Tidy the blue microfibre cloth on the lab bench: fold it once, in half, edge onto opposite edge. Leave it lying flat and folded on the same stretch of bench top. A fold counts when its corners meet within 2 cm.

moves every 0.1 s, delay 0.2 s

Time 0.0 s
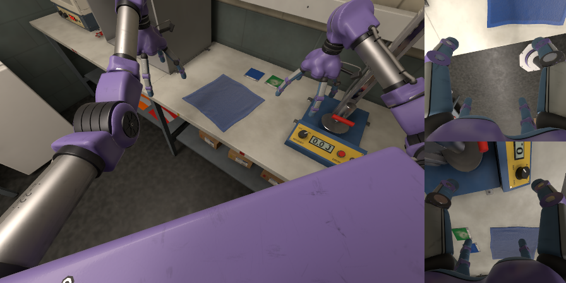C557 R597621387500600500400500505195t500390679i609500679m500609679r391500679 L443609403500600500600500495195t500610679i610500679m500390679r390500679

hold
Ri503500499r497500499
Ri513500494r487500494
Ri523500489r477500489
Ri526500486r474500486
Ri521500486r479500486
Ri514500489r486500489
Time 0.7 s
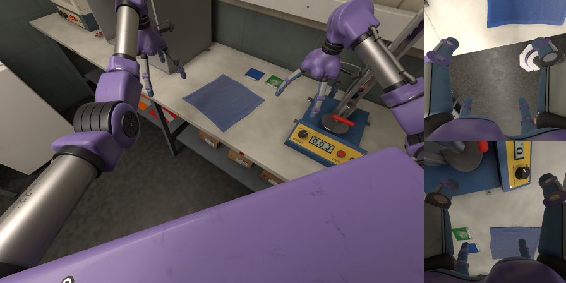C557 R597621387500600500400500505195t500390679i631500669m500609679r369500669 L443609403500600500600500495195t500610679i610500679m500390679r390500679

Ri509500493r491500493
hold
Rt500501500m500499500
R499502504t500512500m500488500 L495500500500499500500
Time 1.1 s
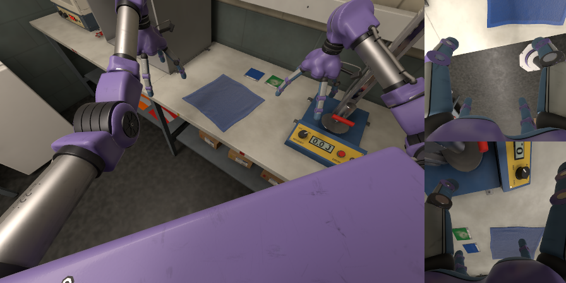C557 R597621387500600500400500505195t500390679i646500658m500609679r354500658 L443609403500600500600500495195t500610679i610500679m500390679r390500679

R496506509502500501500 L488500500500498500500
R492511518503500503500t500510500m500489500 L476500501500497500500
R489515526504499503500t500506499m500490499 L466500500500495500500
R483518533505499503500t500505500m500489500 L459500499500493500500
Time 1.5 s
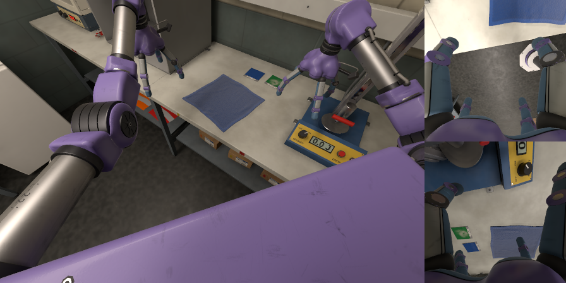C557 R596623391498600502400498505175t500402679i644500659m500597679r356500659 L438609403500600500600500498195t500610679i610500679m500390679r390500679

R480520536505499502500t500506500m500489500 L455500498500493500500
R480521535503500501500t500507500m500488500 L455499497500493500500
R479523533t500508500m500489500 L454500496500493500500
R478522531t500508500m500489500 L455500494500493500500
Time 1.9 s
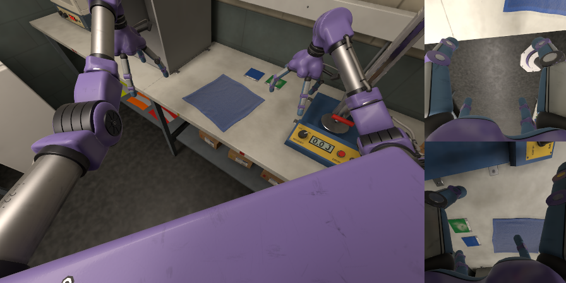C557 R588632406494600507400493503154t500410679i644500659m500583679r356500659 L420609402500600500600500508195t500610679i610500679m500390679r390500679

R477520528t500508500m500488500 L455500493500493500500
R476518526500500498500t500508500m500488500 L456500492500493500500
R476516525499500497500t500508500m500488500 L456500490500493500500
R475516521498499496500t500508500m500488500 L455500489500493500500
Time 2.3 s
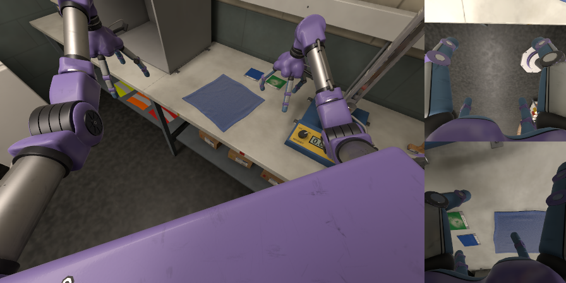C557 R577641420494600505400494503126t500422679i644500659m500567679r356500659 L398609398500600500598500520195t500610679i610500679m500390679r390500679

R476517516497499496500t500508500m500488500 L456501488500493500500
R481516510497500496500t500511500m500488500 L458500488500493501500
R487513506498500497500t500512500m500487500 L461500488500494501500
R493508503t500512500m500487500 L468500489500495500500
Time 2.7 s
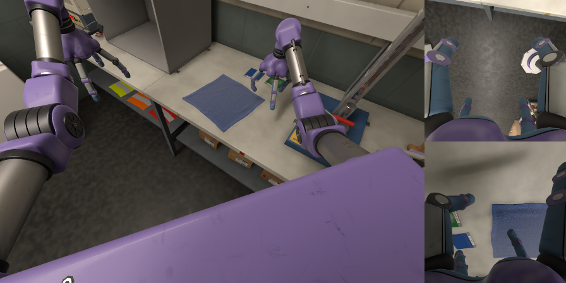C557 R568648425499600500400499503100t500434679i644500659m500553679r356500659 L379609393500600500595500530195t500610679i610500679m500390679r390500679

R497502501t500512500m500488500 L477500492500496500500
Rt500512500m500494500 L488500495
Rt500512500m500496500
Rt500512500
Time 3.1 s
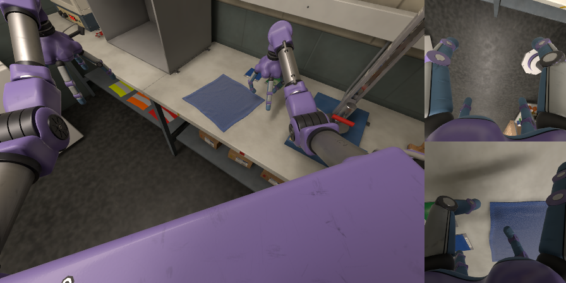C557 R567649426500600500400500502074t500447679i644500659m500541679r356500659 L371609390500600500594500534195t500610679i610500679m500390679r390500679

Rt500503499i501500499m500493498r499500499 L500500500
Rt500501500i502500498m500499500r498500498
R500504500t500504499i502500498m500495498r498500498
R500510499t500511497i499500501m500489495r501500501
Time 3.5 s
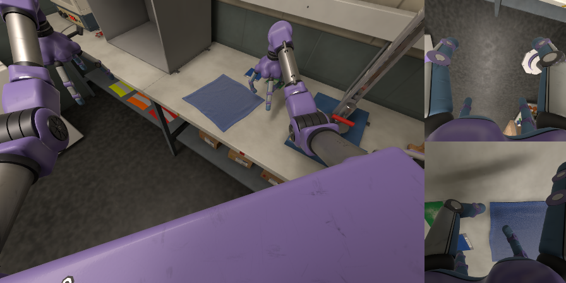C557 R567649426500600500400500502062t500456679i644500660m500537678r356500660 L371609390500600500594500534195t500610679i610500679m500390679r390500679

R500516499t500503500i503500498m500503500r497500498
R500520499m500506502
R500520499t500497502
R500516499
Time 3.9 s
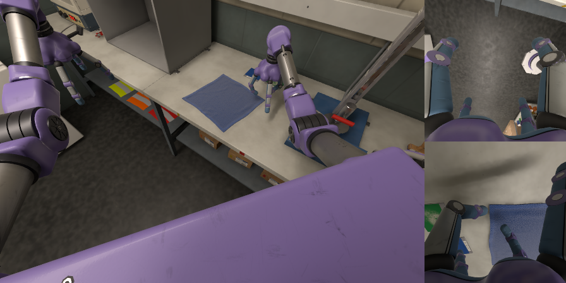C557 R567657425500600500400500502058t500461678i644500659m500538678r356500659 L371609390500600500594500534195t500610679i610500679m500390679r390500679

R500511500
R500509500
R500506500
R500503500
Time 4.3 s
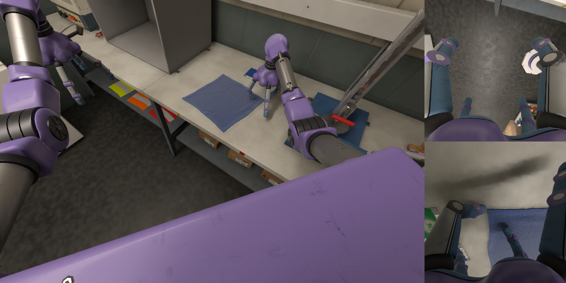C557 R567661425500600500400500502059t500460679i645500659m500539679r355500659 L371609390500600500594500534195t500610679i610500679m500390679r390500679

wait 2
Rt500501500m500500501
R499501500t500505500m500496501
R498501500t500505500
R497501500t500505500m500495500
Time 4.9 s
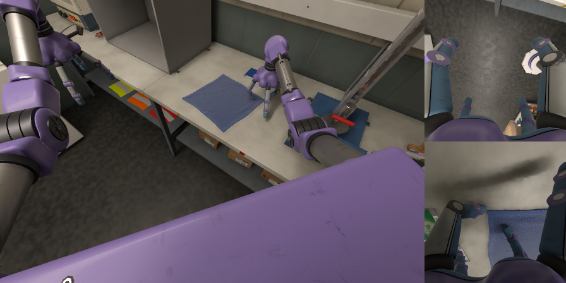C557 R567662425500600500400500502057t500462679i645500659m500538679r355500659 L371609390500600500594500534195t500610679i610500679m500390679r390500679

R497501500t500505500m500494500
R497501500t500505500m500495500
R497501500t500505500m500495500
R498501500t500505500m500495500
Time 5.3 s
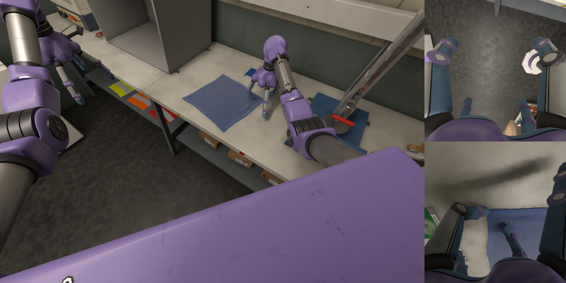C557 R565662426499600500400499502044t500469679i645500659m500532679r355500659 L371609390500600500594500534195t500610679i610500679m500390679r390500679

R498501500t500505500m500495500
R497501500t500505500m500495500
R497501500t500505500m500495500
R497501500t500505500m500495500
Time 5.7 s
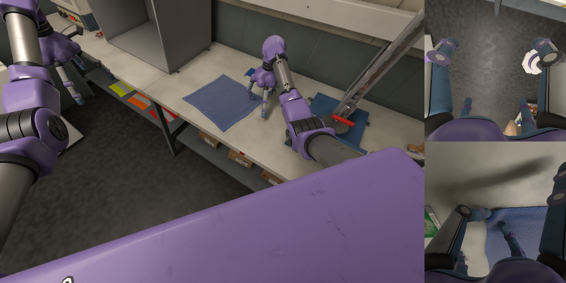C557 R564662426500600500400500502030t500476679i645500659m500525679r355500659 L371609390500600500594500534195t500610679i610500679m500390679r390500679

R497501500t500505500m500496500
R497501500t500505500m500495500
R497501500t500505500
R497501500t500506500m500496501
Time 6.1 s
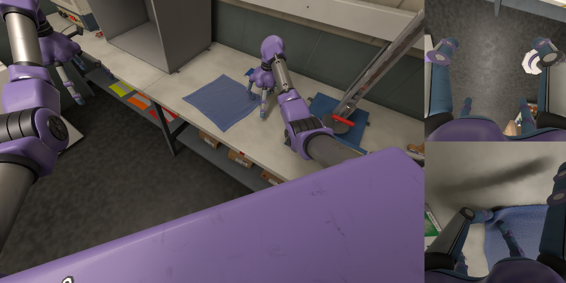C557 R563662426500600500400500502019t500482679i645500659m500520679r355500659 L371609390500600500594500534195t500610679i610500679m500390679r390500679

R497501500t500506500m500496501
R497501500t500506499m500496500
R497501500t500506499m500495500
R497501500t500506500m500495500
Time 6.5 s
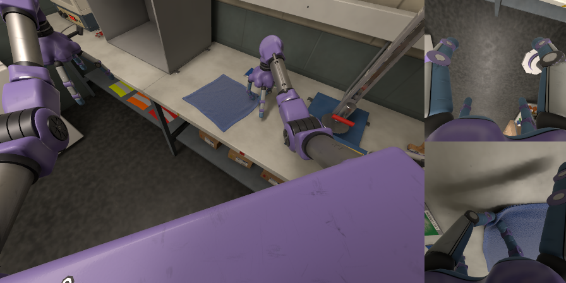C557 R561662426500600500400500502008t500488679i645500659m500515679r355500659 L371609390500600500594500534195t500610679i610500679m500390679r390500679

R497501500t500505500
Rt500501499m500495500
Rt500509495i501500499m500490495r499500499
Rt500520488i498500502m500476484r502500502
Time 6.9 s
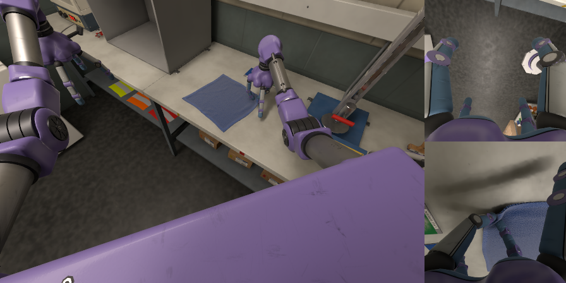C557 R560661426500600500400500502004t500489681i645500659m500512680r355500659 L371609390500600500594500534195t500610679i610500679m500390679r390500679

Rt500531480i494500505m500464472r506500505
Rt500532478i491500508m500460468r509500508
Rt500531478i490500507r510500507
R500500500i493500505r507500505
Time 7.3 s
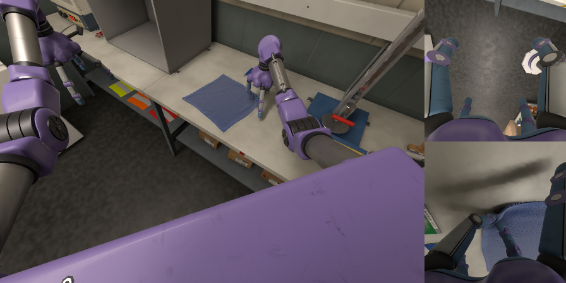C557 R560661426500600500400500502001t500491680i637500666m500512679r363500666 L371609390500600500594500534195t500610679i610500679m500390679r390500679

R500494500i493500505r507500505
R499486499i492500505r508500505
R498477498500499500500i494500504r506500504
R495473496500498500500
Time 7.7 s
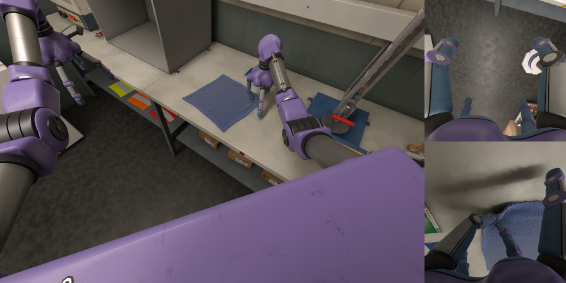C557 R560659425500600500400500502001t500491680i629500671m500512679r371500671 L371609390500600500594500534195t500610679i610500679m500390679r390500679

R489470491500493500500i497500502r503500502
R483470486499487500500i498500501r502500501
R481475483499484500500i499500500r501500500
R481481483500483500500
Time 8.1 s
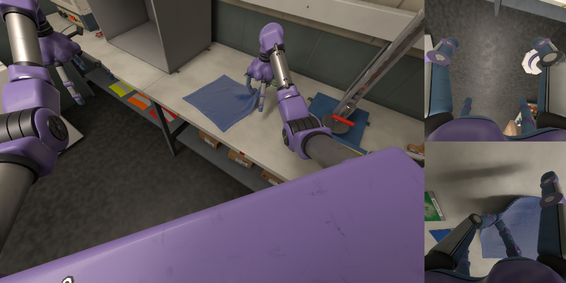C557 R556646422500600501400500492001t500491680i624500674m500512679r376500674 L371609390500600500594500534195t500610679i610500679m500390679r390500679

R481486483501483501500i498500501r502500501
R482488484502484502500i496500502r504500502
R484491485504484502500
R485492486505484503500
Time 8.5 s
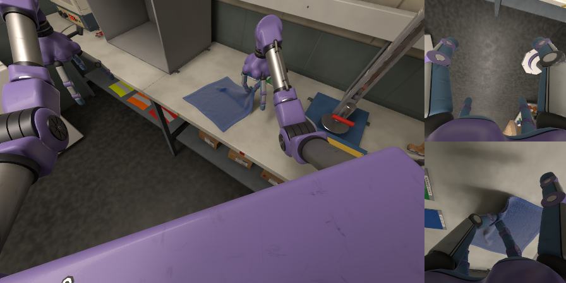C557 R548639414498600503405500468001t500491680i622500674m499512679r378500674 L371609390500600500594500534195t500610679i610500679m500390679r390500679

R486494486506485503500i498500501r503500501
R486495486506485503500i498500501
R486497486505485502500i498500501r503500501
R486498487505485501500r503500501
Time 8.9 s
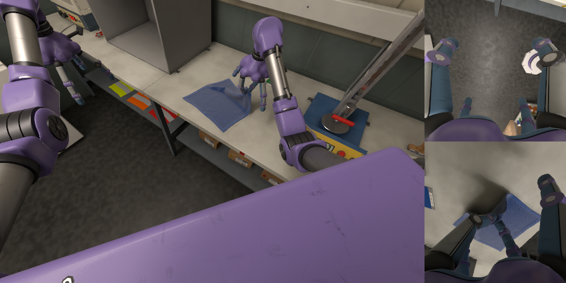C557 R541636408493599513417501444001t500491680i619500676m499512679r382500676 L371609390500600500594500534195t500610679i610500679m500390679r390500679

R487500487504485500500
R488501487502485499500i499500500
R489503489502486499500
R489505489502486499500i499500500
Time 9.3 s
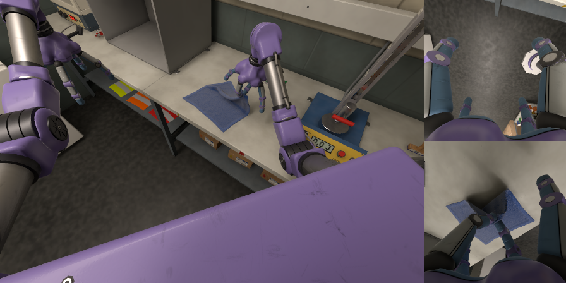C557 R536635403490598516429505429001t500491680i618500676m499512679r385500677 L371609390500600500594500534195t500610679i610500679m500390679r390500679

R489506489502486498500i498500501
R489507489502486498500
R489508488502486498500
R489509488501486498500
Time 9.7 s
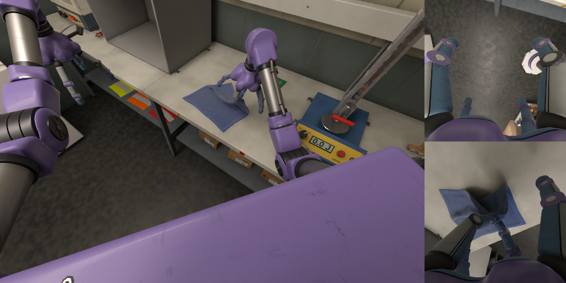C557 R530638398489598517448509415001t500491680i616500677m498512679r385500677 L371609390500600500594500534195t500610679i610500679m500390679r390500679

R488510488501487498500
R488510488501488498500
R489511488501489497500
R490512490500490497500
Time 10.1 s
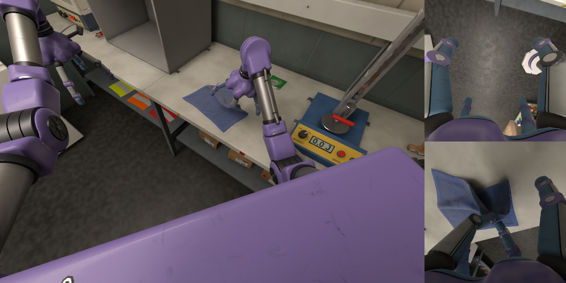C557 R525643392489598517466512407001t500491680i616500677m498512679r385500677 L371609390500600500594500534195t500610679i610500679m500390679r390500679

R490514490499492497500
R490516490498492496500
R490517490497492495500
R490518491497493495500
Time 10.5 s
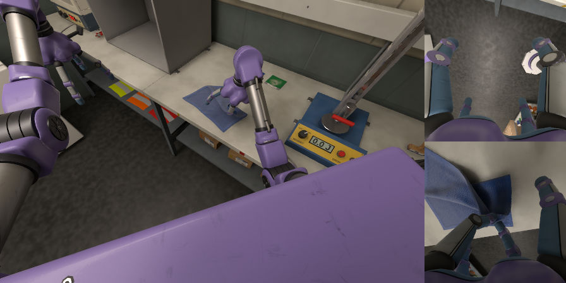C557 R522648388492599515478513403001t500491680i616500677m498512679r385500677 L371609390500600500594500534195t500610679i610500679m500390679r390500679

R491516491497494496500
R492513493498495497500
R496508496
hold
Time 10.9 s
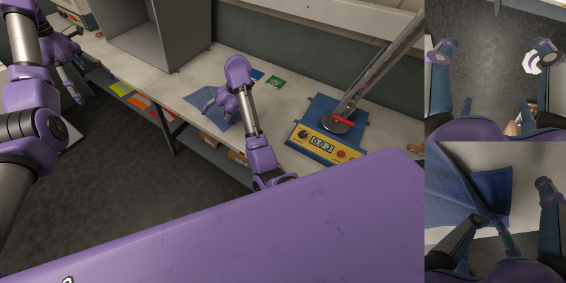C557 R518655385496599510487510401001t500491680i616500677m497512679r385500677 L371609390500600500594500534195t500610679i610500679m500390679r390500679

hold
hold
R500504496498500500500t500530479m503461469
R500508490497500499500t500516487i508500496m503475480r492500496
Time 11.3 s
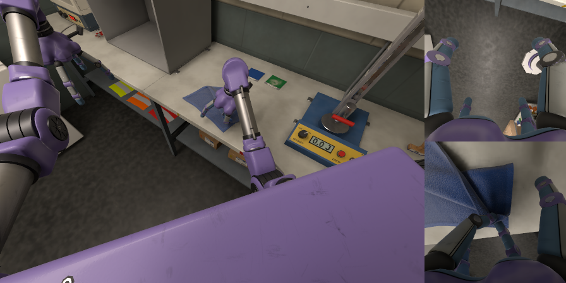C557 R518656384497599510488509401001t500491680i616500677m497512679r385500677 L371609390500600500594500534195t500610679i610500679m500390679r390500679

R499506484t500490497i520500488m503504494r480500489
R499502480500500499500t500470501i521500487m502525499r479500488
R499501478501500499500t500470501i516500489m502530502r484500489
R499500478502500499500t500477501i513500490m501526504r486500489
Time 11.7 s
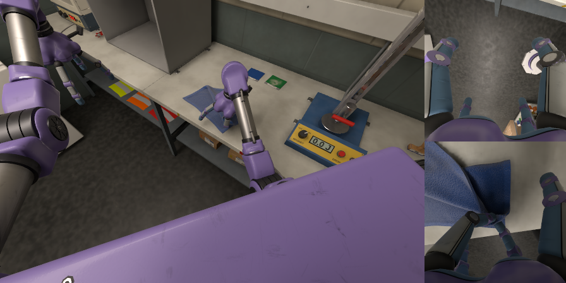C557 R518658378498600508488508401016t500481678i632500668m499516675r368500668 L371609390500600500594500534195t500610679i610500679m500390679r390500679

R499499478t500493499i509500493m501511502
R499497478502500501500i507500495
R500492481503500505500m500499500
R500486485504500508500
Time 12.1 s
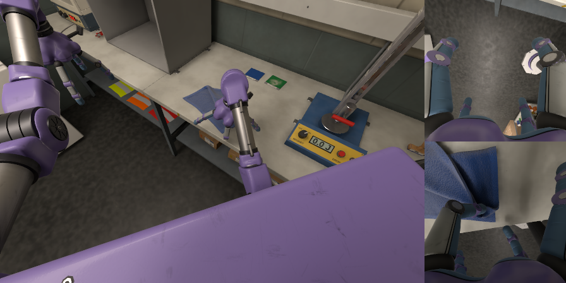C557 R517656367497599512488512401062t500460679i646500658m500541679r355500658 L371609390500600500594500534195t500610679i610500679m500390679r390500679

R501479496506501509500
R501475509508503508500
R501478524506505506500
R502483536503507504500
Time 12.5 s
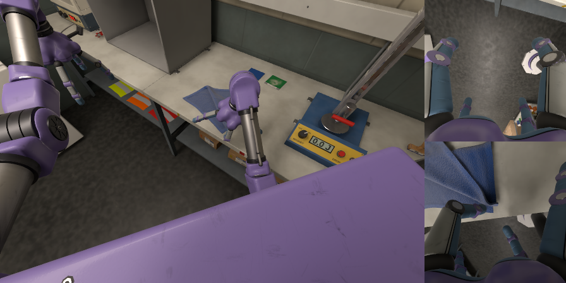C557 R517647368486596523483520404061t500460679i646500658m500540679r354500658 L371609390500600500594500534195t500610679i610500679m500390679r390500679

R503489546498508501500
R504494550493509498500
R505497552491509495500
R506497553491508494500
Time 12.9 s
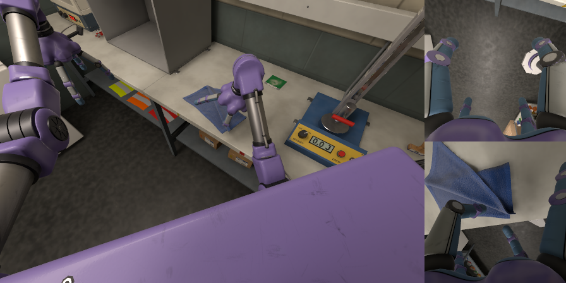C557 R519643388489598518471514405061t500460679i646500658m500540679r354500658 L371609390500600500594500534195t500610679i610500679m500390679r390500679

R506498552491508495500
R506498552492509495500
R506500551495510496500
R505501549497511498500
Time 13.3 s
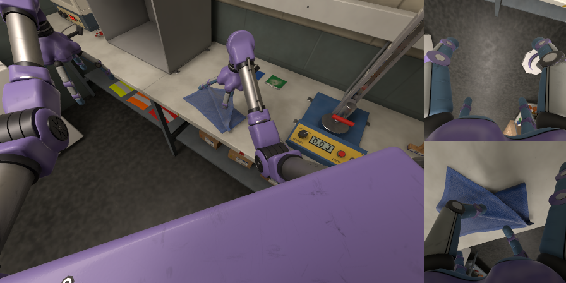C557 R521643407497600506462504408061t500460679i646500658m500540679r354500658 L371609390500600500594500534195t500610679i610500679m500390679r390500679

R506505545498512499500
R506507543499512499500
R505509537500511499500
R504509531501510500500
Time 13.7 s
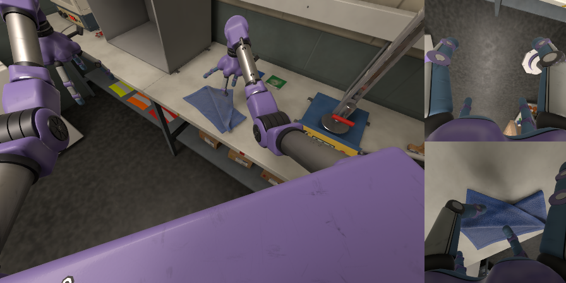C557 R524645427499600499446499416060t500460679i646500658m500540679r354500658 L371609390500600500594500534195t500610679i610500679m500390679r390500679

R503510528502510500500
R503509525502508499500
R502508521501507499500
R501505514 L500500500
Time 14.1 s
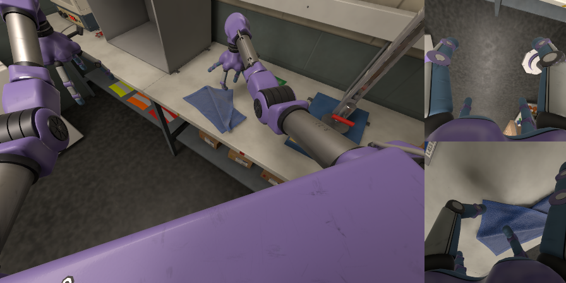C557 R526648439500600499434499424060t500460679i646500658m500540679r354500658 L371609390500600500594500534195t500610679i610500679m500390679r390500679

R500502506502502500500
hold
R500501501
hold
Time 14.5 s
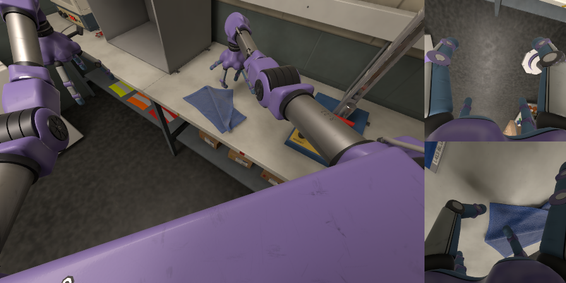C557 R526649442500600500431500428060t500460679i646500658m500540679r354500658 L371609390500600500594500534195t500610679i610500679m500390679r390500679

hold
R500504500
R500510499500502500500
R500516499501503501500
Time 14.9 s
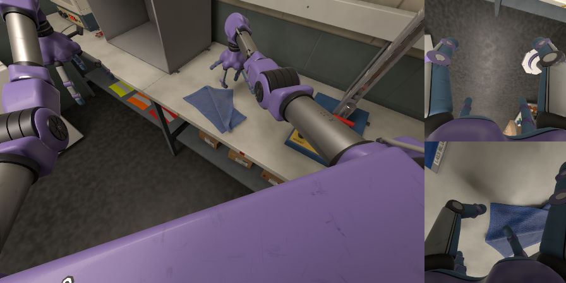C557 R526651443500600500431500428060t500460679i646500658m500540679r354500658 L371609390500600500594500534195t500610679i610500679m500390679r390500679

R500520499501503501500
R501520500
R500515500
R500511500
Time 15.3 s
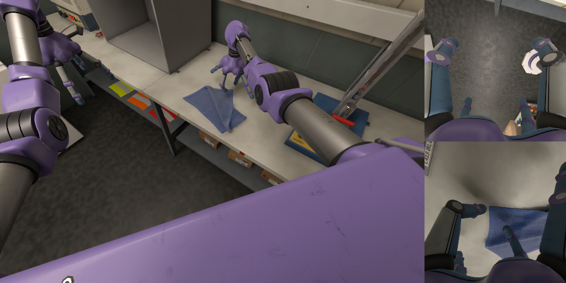C557 R526659442499600501428500430060t500460679i646500658m500540679r354500658 L371609390500600500594500534195t500610679i610500679m500390679r390500679

R500509500
R500507500
hold
hold
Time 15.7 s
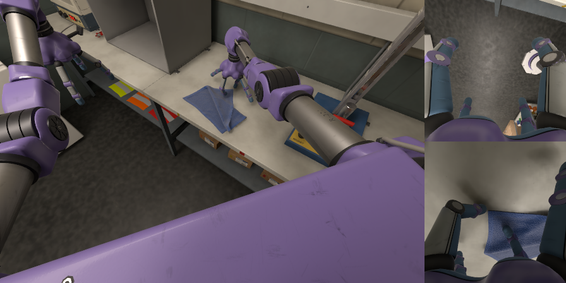C557 R526662442499600501428500430060t500460679i646500658m500539679r354500658 L371609390500600500594500534195t500610679i610500679m500390679r390500679

R499501500t500504500m499496500
R498501499
R498501498t500504500m500496500
R498501497t500504500m500496500
R498501498t500504500
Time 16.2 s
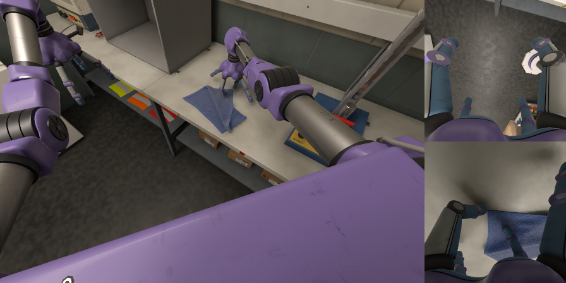C557 R526662442499600501428500430053t500463679i646500658m500536678r354500658 L371609390500600500594500534195t500610679i610500679m500390679r390500679

R497501498t500504500m500496500
R498501498t500504500m500497501
R498501498t500504500m500497501
R498501498t500505500m500497501
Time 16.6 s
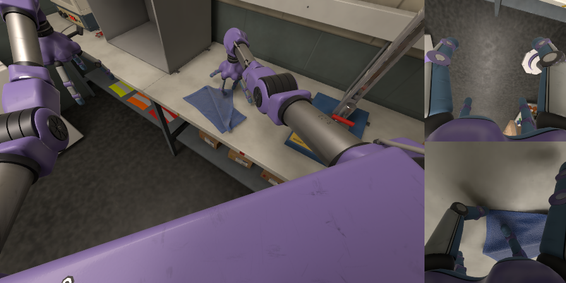C557 R525662441499600501428500430042t500469679i646500658m500531678r354500658 L371609390500600500594500534195t500610679i610500679m500390679r390500679

R497501497t500505500m500496500
R497501497t500505500m500496500
R498501498t500505500m500497501
R498501498t500505500m500497501
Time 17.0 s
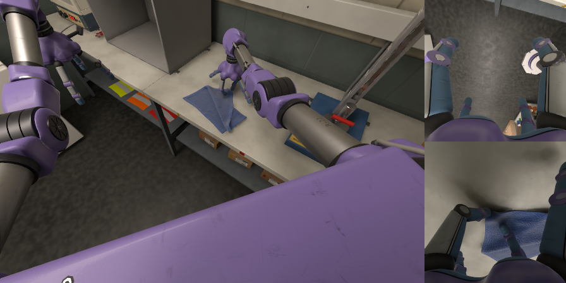C557 R524662440499600501428500430032t500474679i646500658m500526678r354500658 L371609390500600500594500534195t500610679i610500679m500390679r390500679

R498501498t500505500m500497501
R498501498t500505500m500497501
R498500498t500505500m500497501
R498501497t500505500m500497501
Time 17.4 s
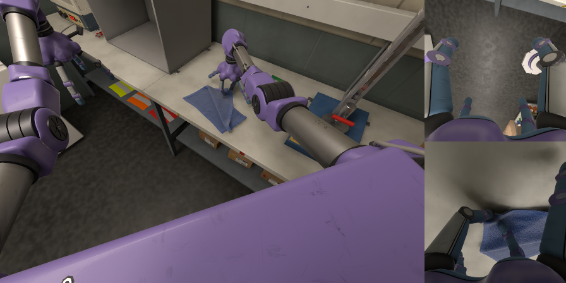C557 R523662439499600501429500430021t500480679i646500658m500520678r354500658 L371609390500600500594500534195t500610679i610500679m500390679r390500679

R498501498t500505500m500496501
R498501498t500505500m500497501
R498501498t500505500m500496501
Rt500505500m499496500
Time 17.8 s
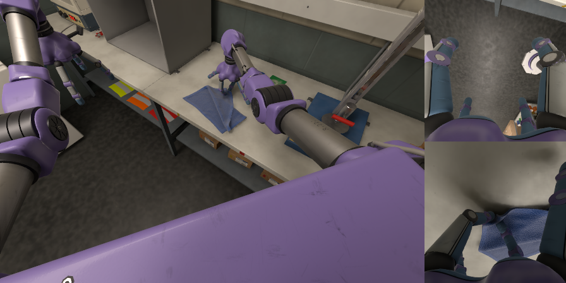C557 R522662438499600501428500430008t500487679i646500658m501514679r354500658 L371609390500600500594500534195t500610679i610500679m500390679r390500679

R500501499t500506499m500496500
Rt500505499m500495500
Rt500503498m500498499
R500502500500501500500t500514492i498500502m500483490r503500503
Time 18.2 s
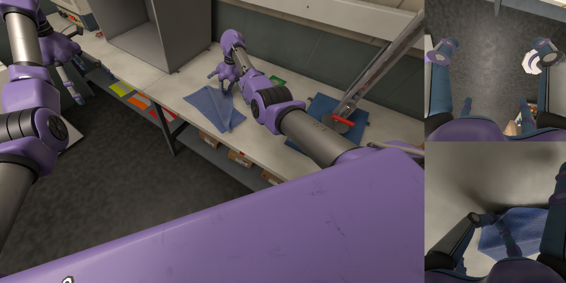C557 R521661438499600501429500430003t500489680i646500658m500512680r354500658 L371609390500600500594500534195t500610679i610500679m500390679r390500679

Rt500525484i495500505m500469478r508500506
Rt500532478i491500507m499459468
Ri492500507r508500506
R500501500i492500506r508500506
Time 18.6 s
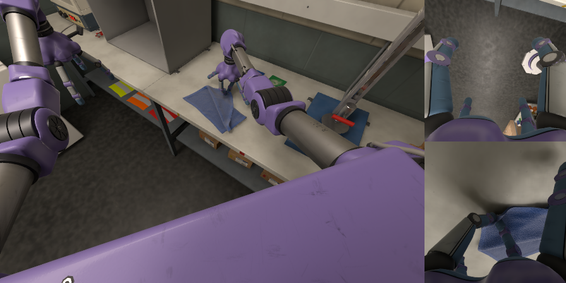C557 R521661438499600501428500431001t500490680i643500661m501511679r360500662 L371609390500600500594500534195t500610679i610500679m500390679r390500679

R499494500i492500506r508500505
R497486499499500499500i492500506r508500505
R494478499i492500505r508500505
R489473498499501499500i495500503r508500505
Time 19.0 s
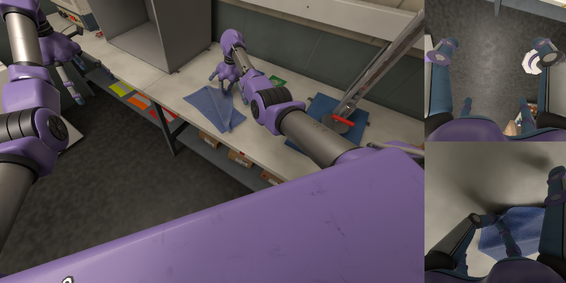C557 R521660437499600501428500431001t500491680i632500668m501511679r369500669 L371609390500600500594500534195t500610679i610500679m500390679r390500679

R481470495499506500500i499500501r509500505
R474468493500511500500i497500502r509500504
R471472493500515500500i497500501r507500503
R470477493499516500500i499500500
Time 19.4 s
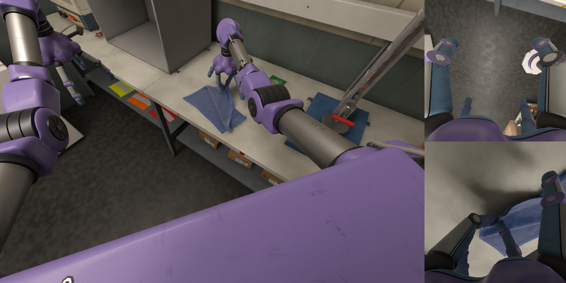C557 R513646436500600501422500437001t500491680i627500672m501511679r380500675 L371609390500600500594500534195t500610679i610500679m500390679r390500679

R472483494499517500500i499500500
R473487494500517500500i496500502
R475494494500516500500
R475499495499515500500i495500502
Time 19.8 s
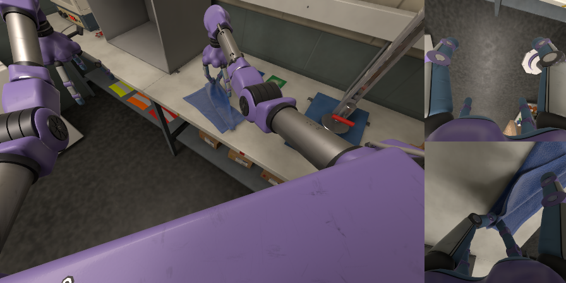C557 R503639433500600500410500456001t500491680i624500673m501511679r384500677 L371609390500600500594500534195t500610679i610500679m500390679r390500679

R476505496499515500500
R476509497500514500500i497500501
R476514497500514501500i497500501
R475517496500513501500
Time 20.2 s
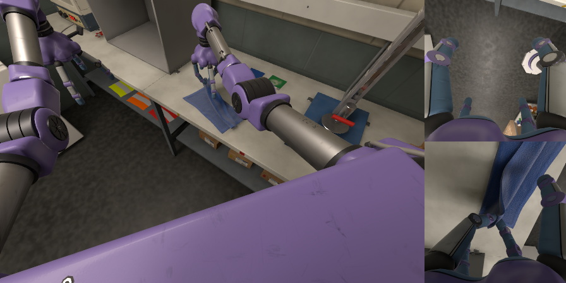C557 R491640431500600500402500480001t500491680i618500676m502511679r384500677 L371609390500600500594500534195t500610679i610500679m500390679r390500679

R478517497501511501500
R479517497502509501500
R482519498503508502500
R483519498504506503500
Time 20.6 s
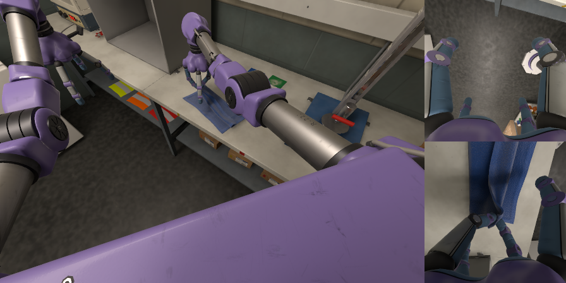C557 R482646430499600500400499496001t500491680i616500677m502511679r384500677 L371609390500600500594500534195t500610679i610500679m500390679r390500679

R486518498504505503500
R490515499503504502500
R495509500502502501500
hold
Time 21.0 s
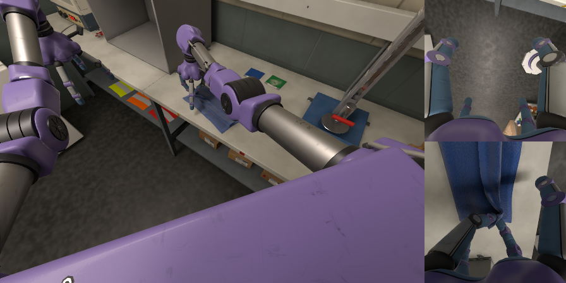C557 R475655429496600506400496505001t500491680i616500677m502511679r384500677 L371609390500600500594500534195t500610679i610500679m500390679r390500679

hold
hold
hold
Rt500529479m498461469
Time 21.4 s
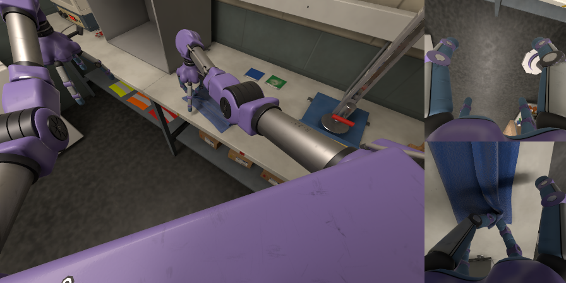C557 R474655429496600506400495506001t500491680i616500677m502511679r384500677 L371609390500600500594500534195t500610679i610500679m500390679r390500679

Rt500507493i508500497m498484487r492500497
Rt500470503i517500491m498529502r483500491
Rt500432501i522500487m498567501r478500487
Rt500428499i516500489m498569502
Rt500455496i513500490m499546499r485500489
Rt500484497i509500492m499523497
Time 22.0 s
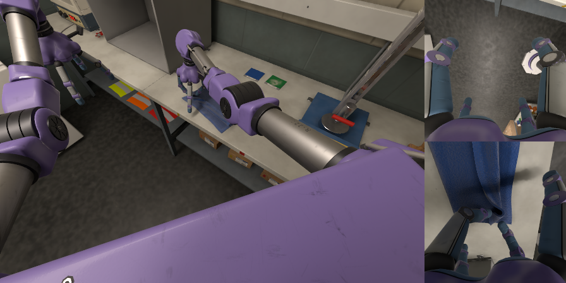C557 R474655429496600506400495506086t500444683i635500667m501550682r365500667 L371609390500600500594500534195t500610679i610500679m500390679r390500679

hold
Rm500505499
Rr499500499
hold
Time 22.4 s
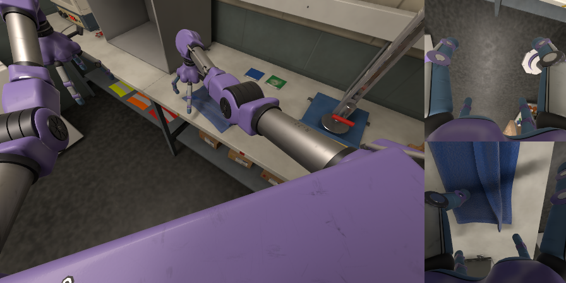C557 R474655429496600506400495506149t500416679i646500657m500584679r354500658 L371609390500600500594500534195t500610679i610500679m500390679r390500679

hold
R500499500
R500494500
R499489500499500499500
R499485500
R500484500499500499500
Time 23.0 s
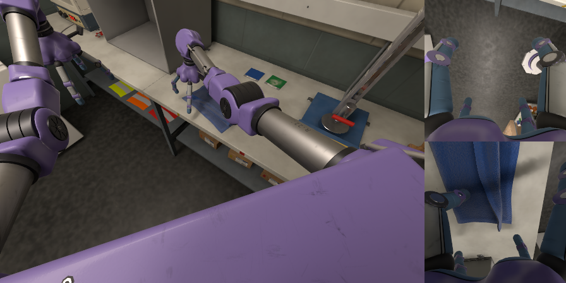C557 R474654429496600506400496506149t500416679i646500657m500584679r354500658 L371609390500600500594500534195t500610679i610500679m500390679r390500679

R504486498498502499500
R508487497497506499500
R514491496497509499500
R518494495497512499500
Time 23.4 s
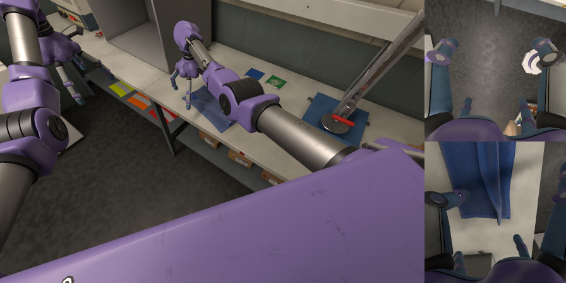C557 R476647428498600504401497510149t500416679i646500657m500584679r354500658 L371609390500600500594500534195t500610679i610500679m500390679r390500679

R520497494498513499500
R520497494498514499500
R520499493498514499500
R520499494499513499500
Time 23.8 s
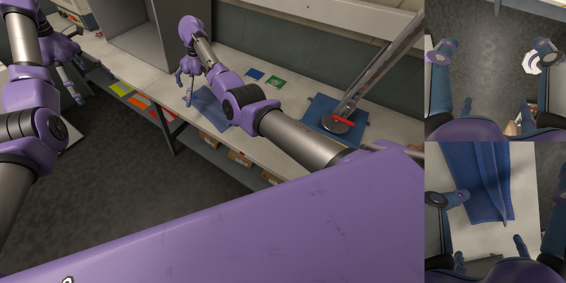C557 R483645426499600502403499526149t500416679i646500657m500584679r354500658 L371609390500600500594500534195t500610679i610500679m500390679r390500679

R520501494499513500500
R520501495499513500500
R520503496499513500500
R520504496500514500500
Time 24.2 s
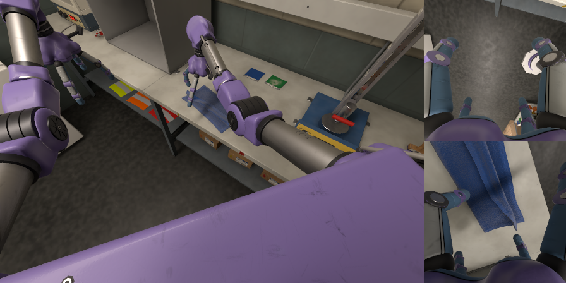C557 R492644423500600500411499545149t500416679i646500657m500584679r354500658 L371609390500600500594500534195t500610679i610500679m500390679r390500679

R521506496500514499500
R520508496499513500500
R521511496499513500500
R520514495500513500500
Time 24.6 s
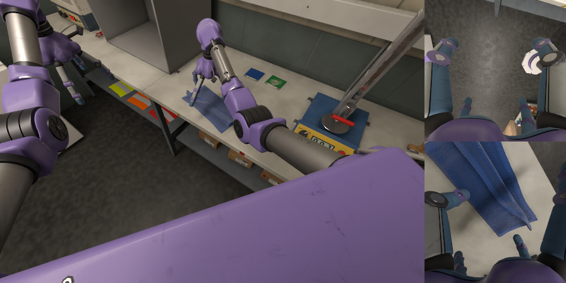C557 R500647422500600501422500563149t500416679i646500657m500584679r354500658 L371609390500600500594500534195t500610679i610500679m500390679r390500679

R514518494500509500500
R507521493500504500500
R499520493
R493516493
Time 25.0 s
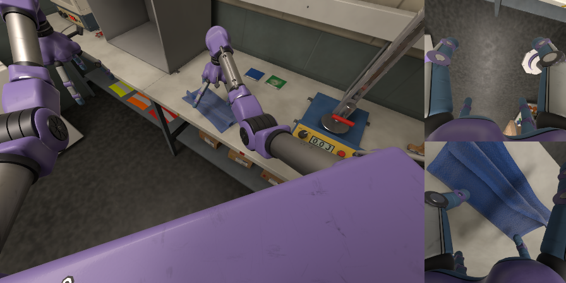C557 R507653419500600500433499574149t500416679i646500657m500584679r354500658 L371609390500600500594500534195t500610679i610500679m500390679r390500679

R486510490
R483503486
R481500483
R481500482
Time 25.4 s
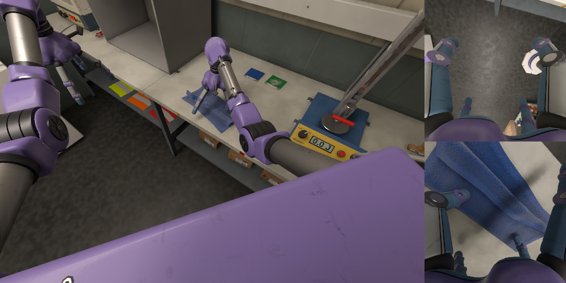C557 R502659415500600501433499574149t500416679i646500657m500584679r354500658 L371609390500600500594500534195t500610679i610500679m500390679r390500679

R481500483
R481500483
R481499483499500500500
R481499483
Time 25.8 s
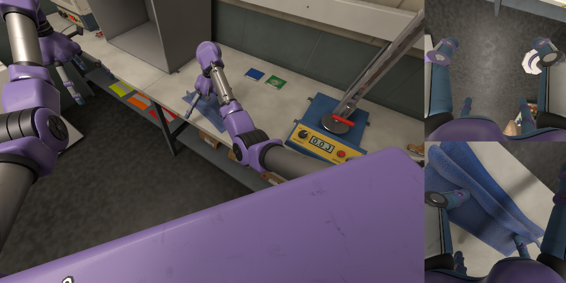C557 R495659408500600501433499574149t500416679i646500657m500584679r354500658 L371609390500600500594500534195t500610679i610500679m500390679r390500679

R481497484
R482494484
R486485487
R489477490
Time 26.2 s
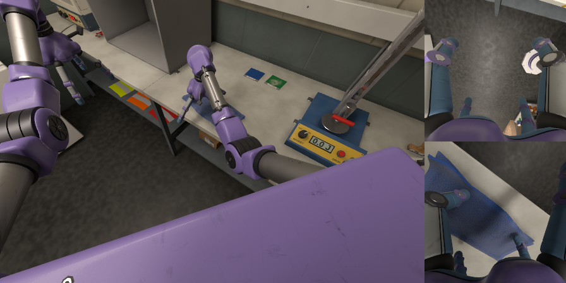C557 R487658401500600500433500574149t500416679i646500657m500584679r354500658 L371609390500600500594500534195t500610679i610500679m500390679r390500679

R493475495
R497480498
R500489500
hold
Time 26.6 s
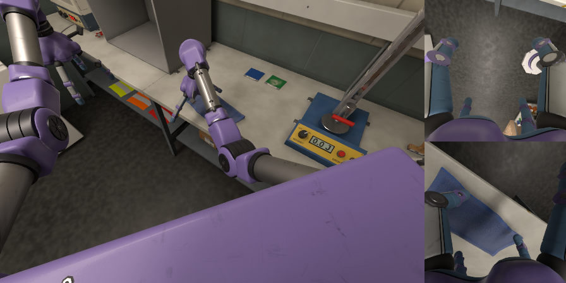C557 R483648397500600500433500574149t500416679i646500657m500584679r354500658 L371609390500600500594500534195t500610679i610500679m500390679r390500679

hold
hold
R506498504
R514495510
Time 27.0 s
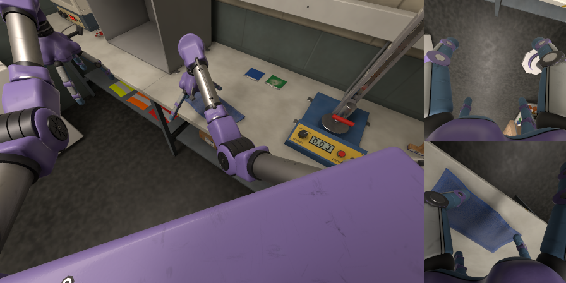C557 R483647397500600500433500574149t500416679i646500657m500584679r354500658 L371609390500600500594500534195t500610679i610500679m500390679r390500679

R525491517
R532488522
R537486526
R540486527
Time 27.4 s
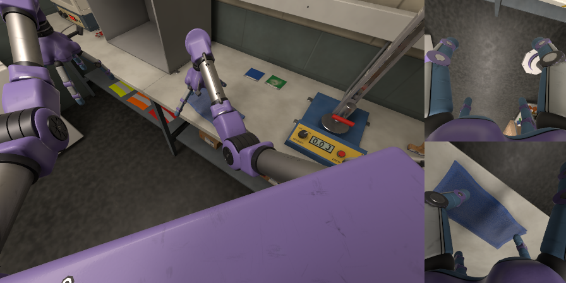C557 R495643405500600500433500574149t500416679i646500657m500584679r354500658 L371609390500600500594500534195t500610679i610500679m500390679r390500679

R540485527
R540485527
R540485527
R540485527
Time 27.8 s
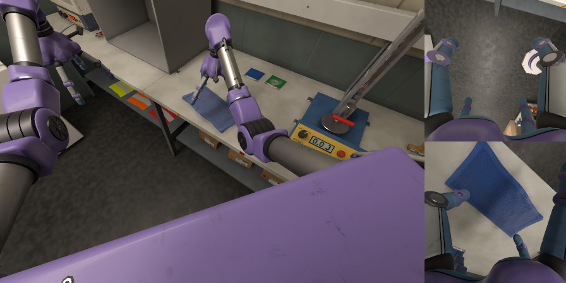C557 R510637415500600500433500574149t500416679i646500657m500584679r354500658 L371609390500600500594500534195t500610679i610500679m500390679r390500679

R538486526
R534487523
R526490517
R517493511
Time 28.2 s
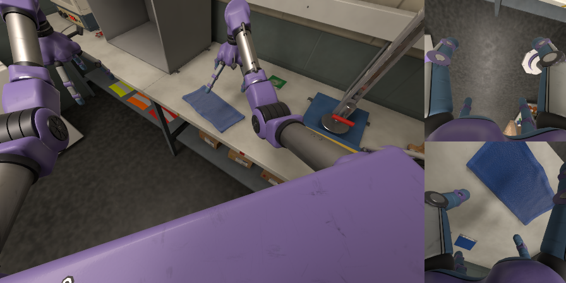C557 R527631427500600499433500574149t500416679i646500657m500584679r354500658 L371609390500600500594500534195t500610679i610500679m500390679r390500679

R508497506
hold
hold
hold
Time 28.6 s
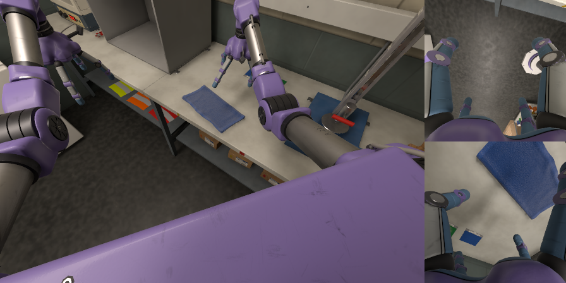C557 R531629430500600500433500574149t500416679i646500657m500584679r354500658 L371609390500600500594500534195t500610679i610500679m500390679r390500679

hold
hold
hold
hold
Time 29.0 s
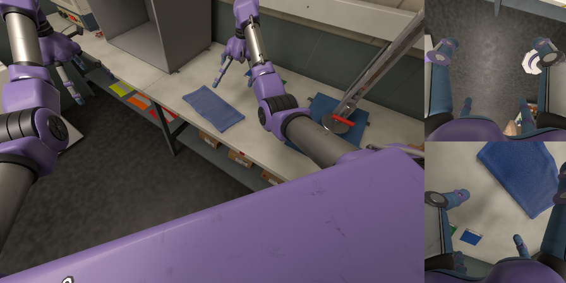C557 R530629430500600500433500574149t500416679i646500657m500584679r354500658 L371609390500600500594500534195t500610679i610500679m500390679r390500679

hold
hold
hold
hold
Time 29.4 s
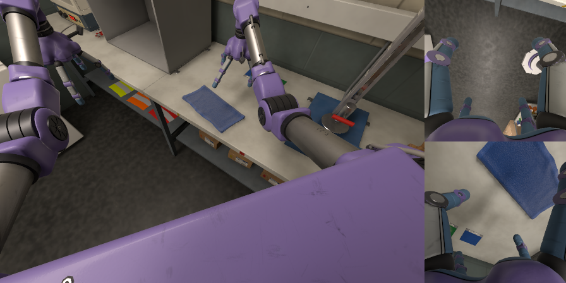C557 R530629430500600500433500574149t500416679i646500657m500584679r354500658 L371609390500600500594500534195t500610679i610500679m500390679r390500679

done
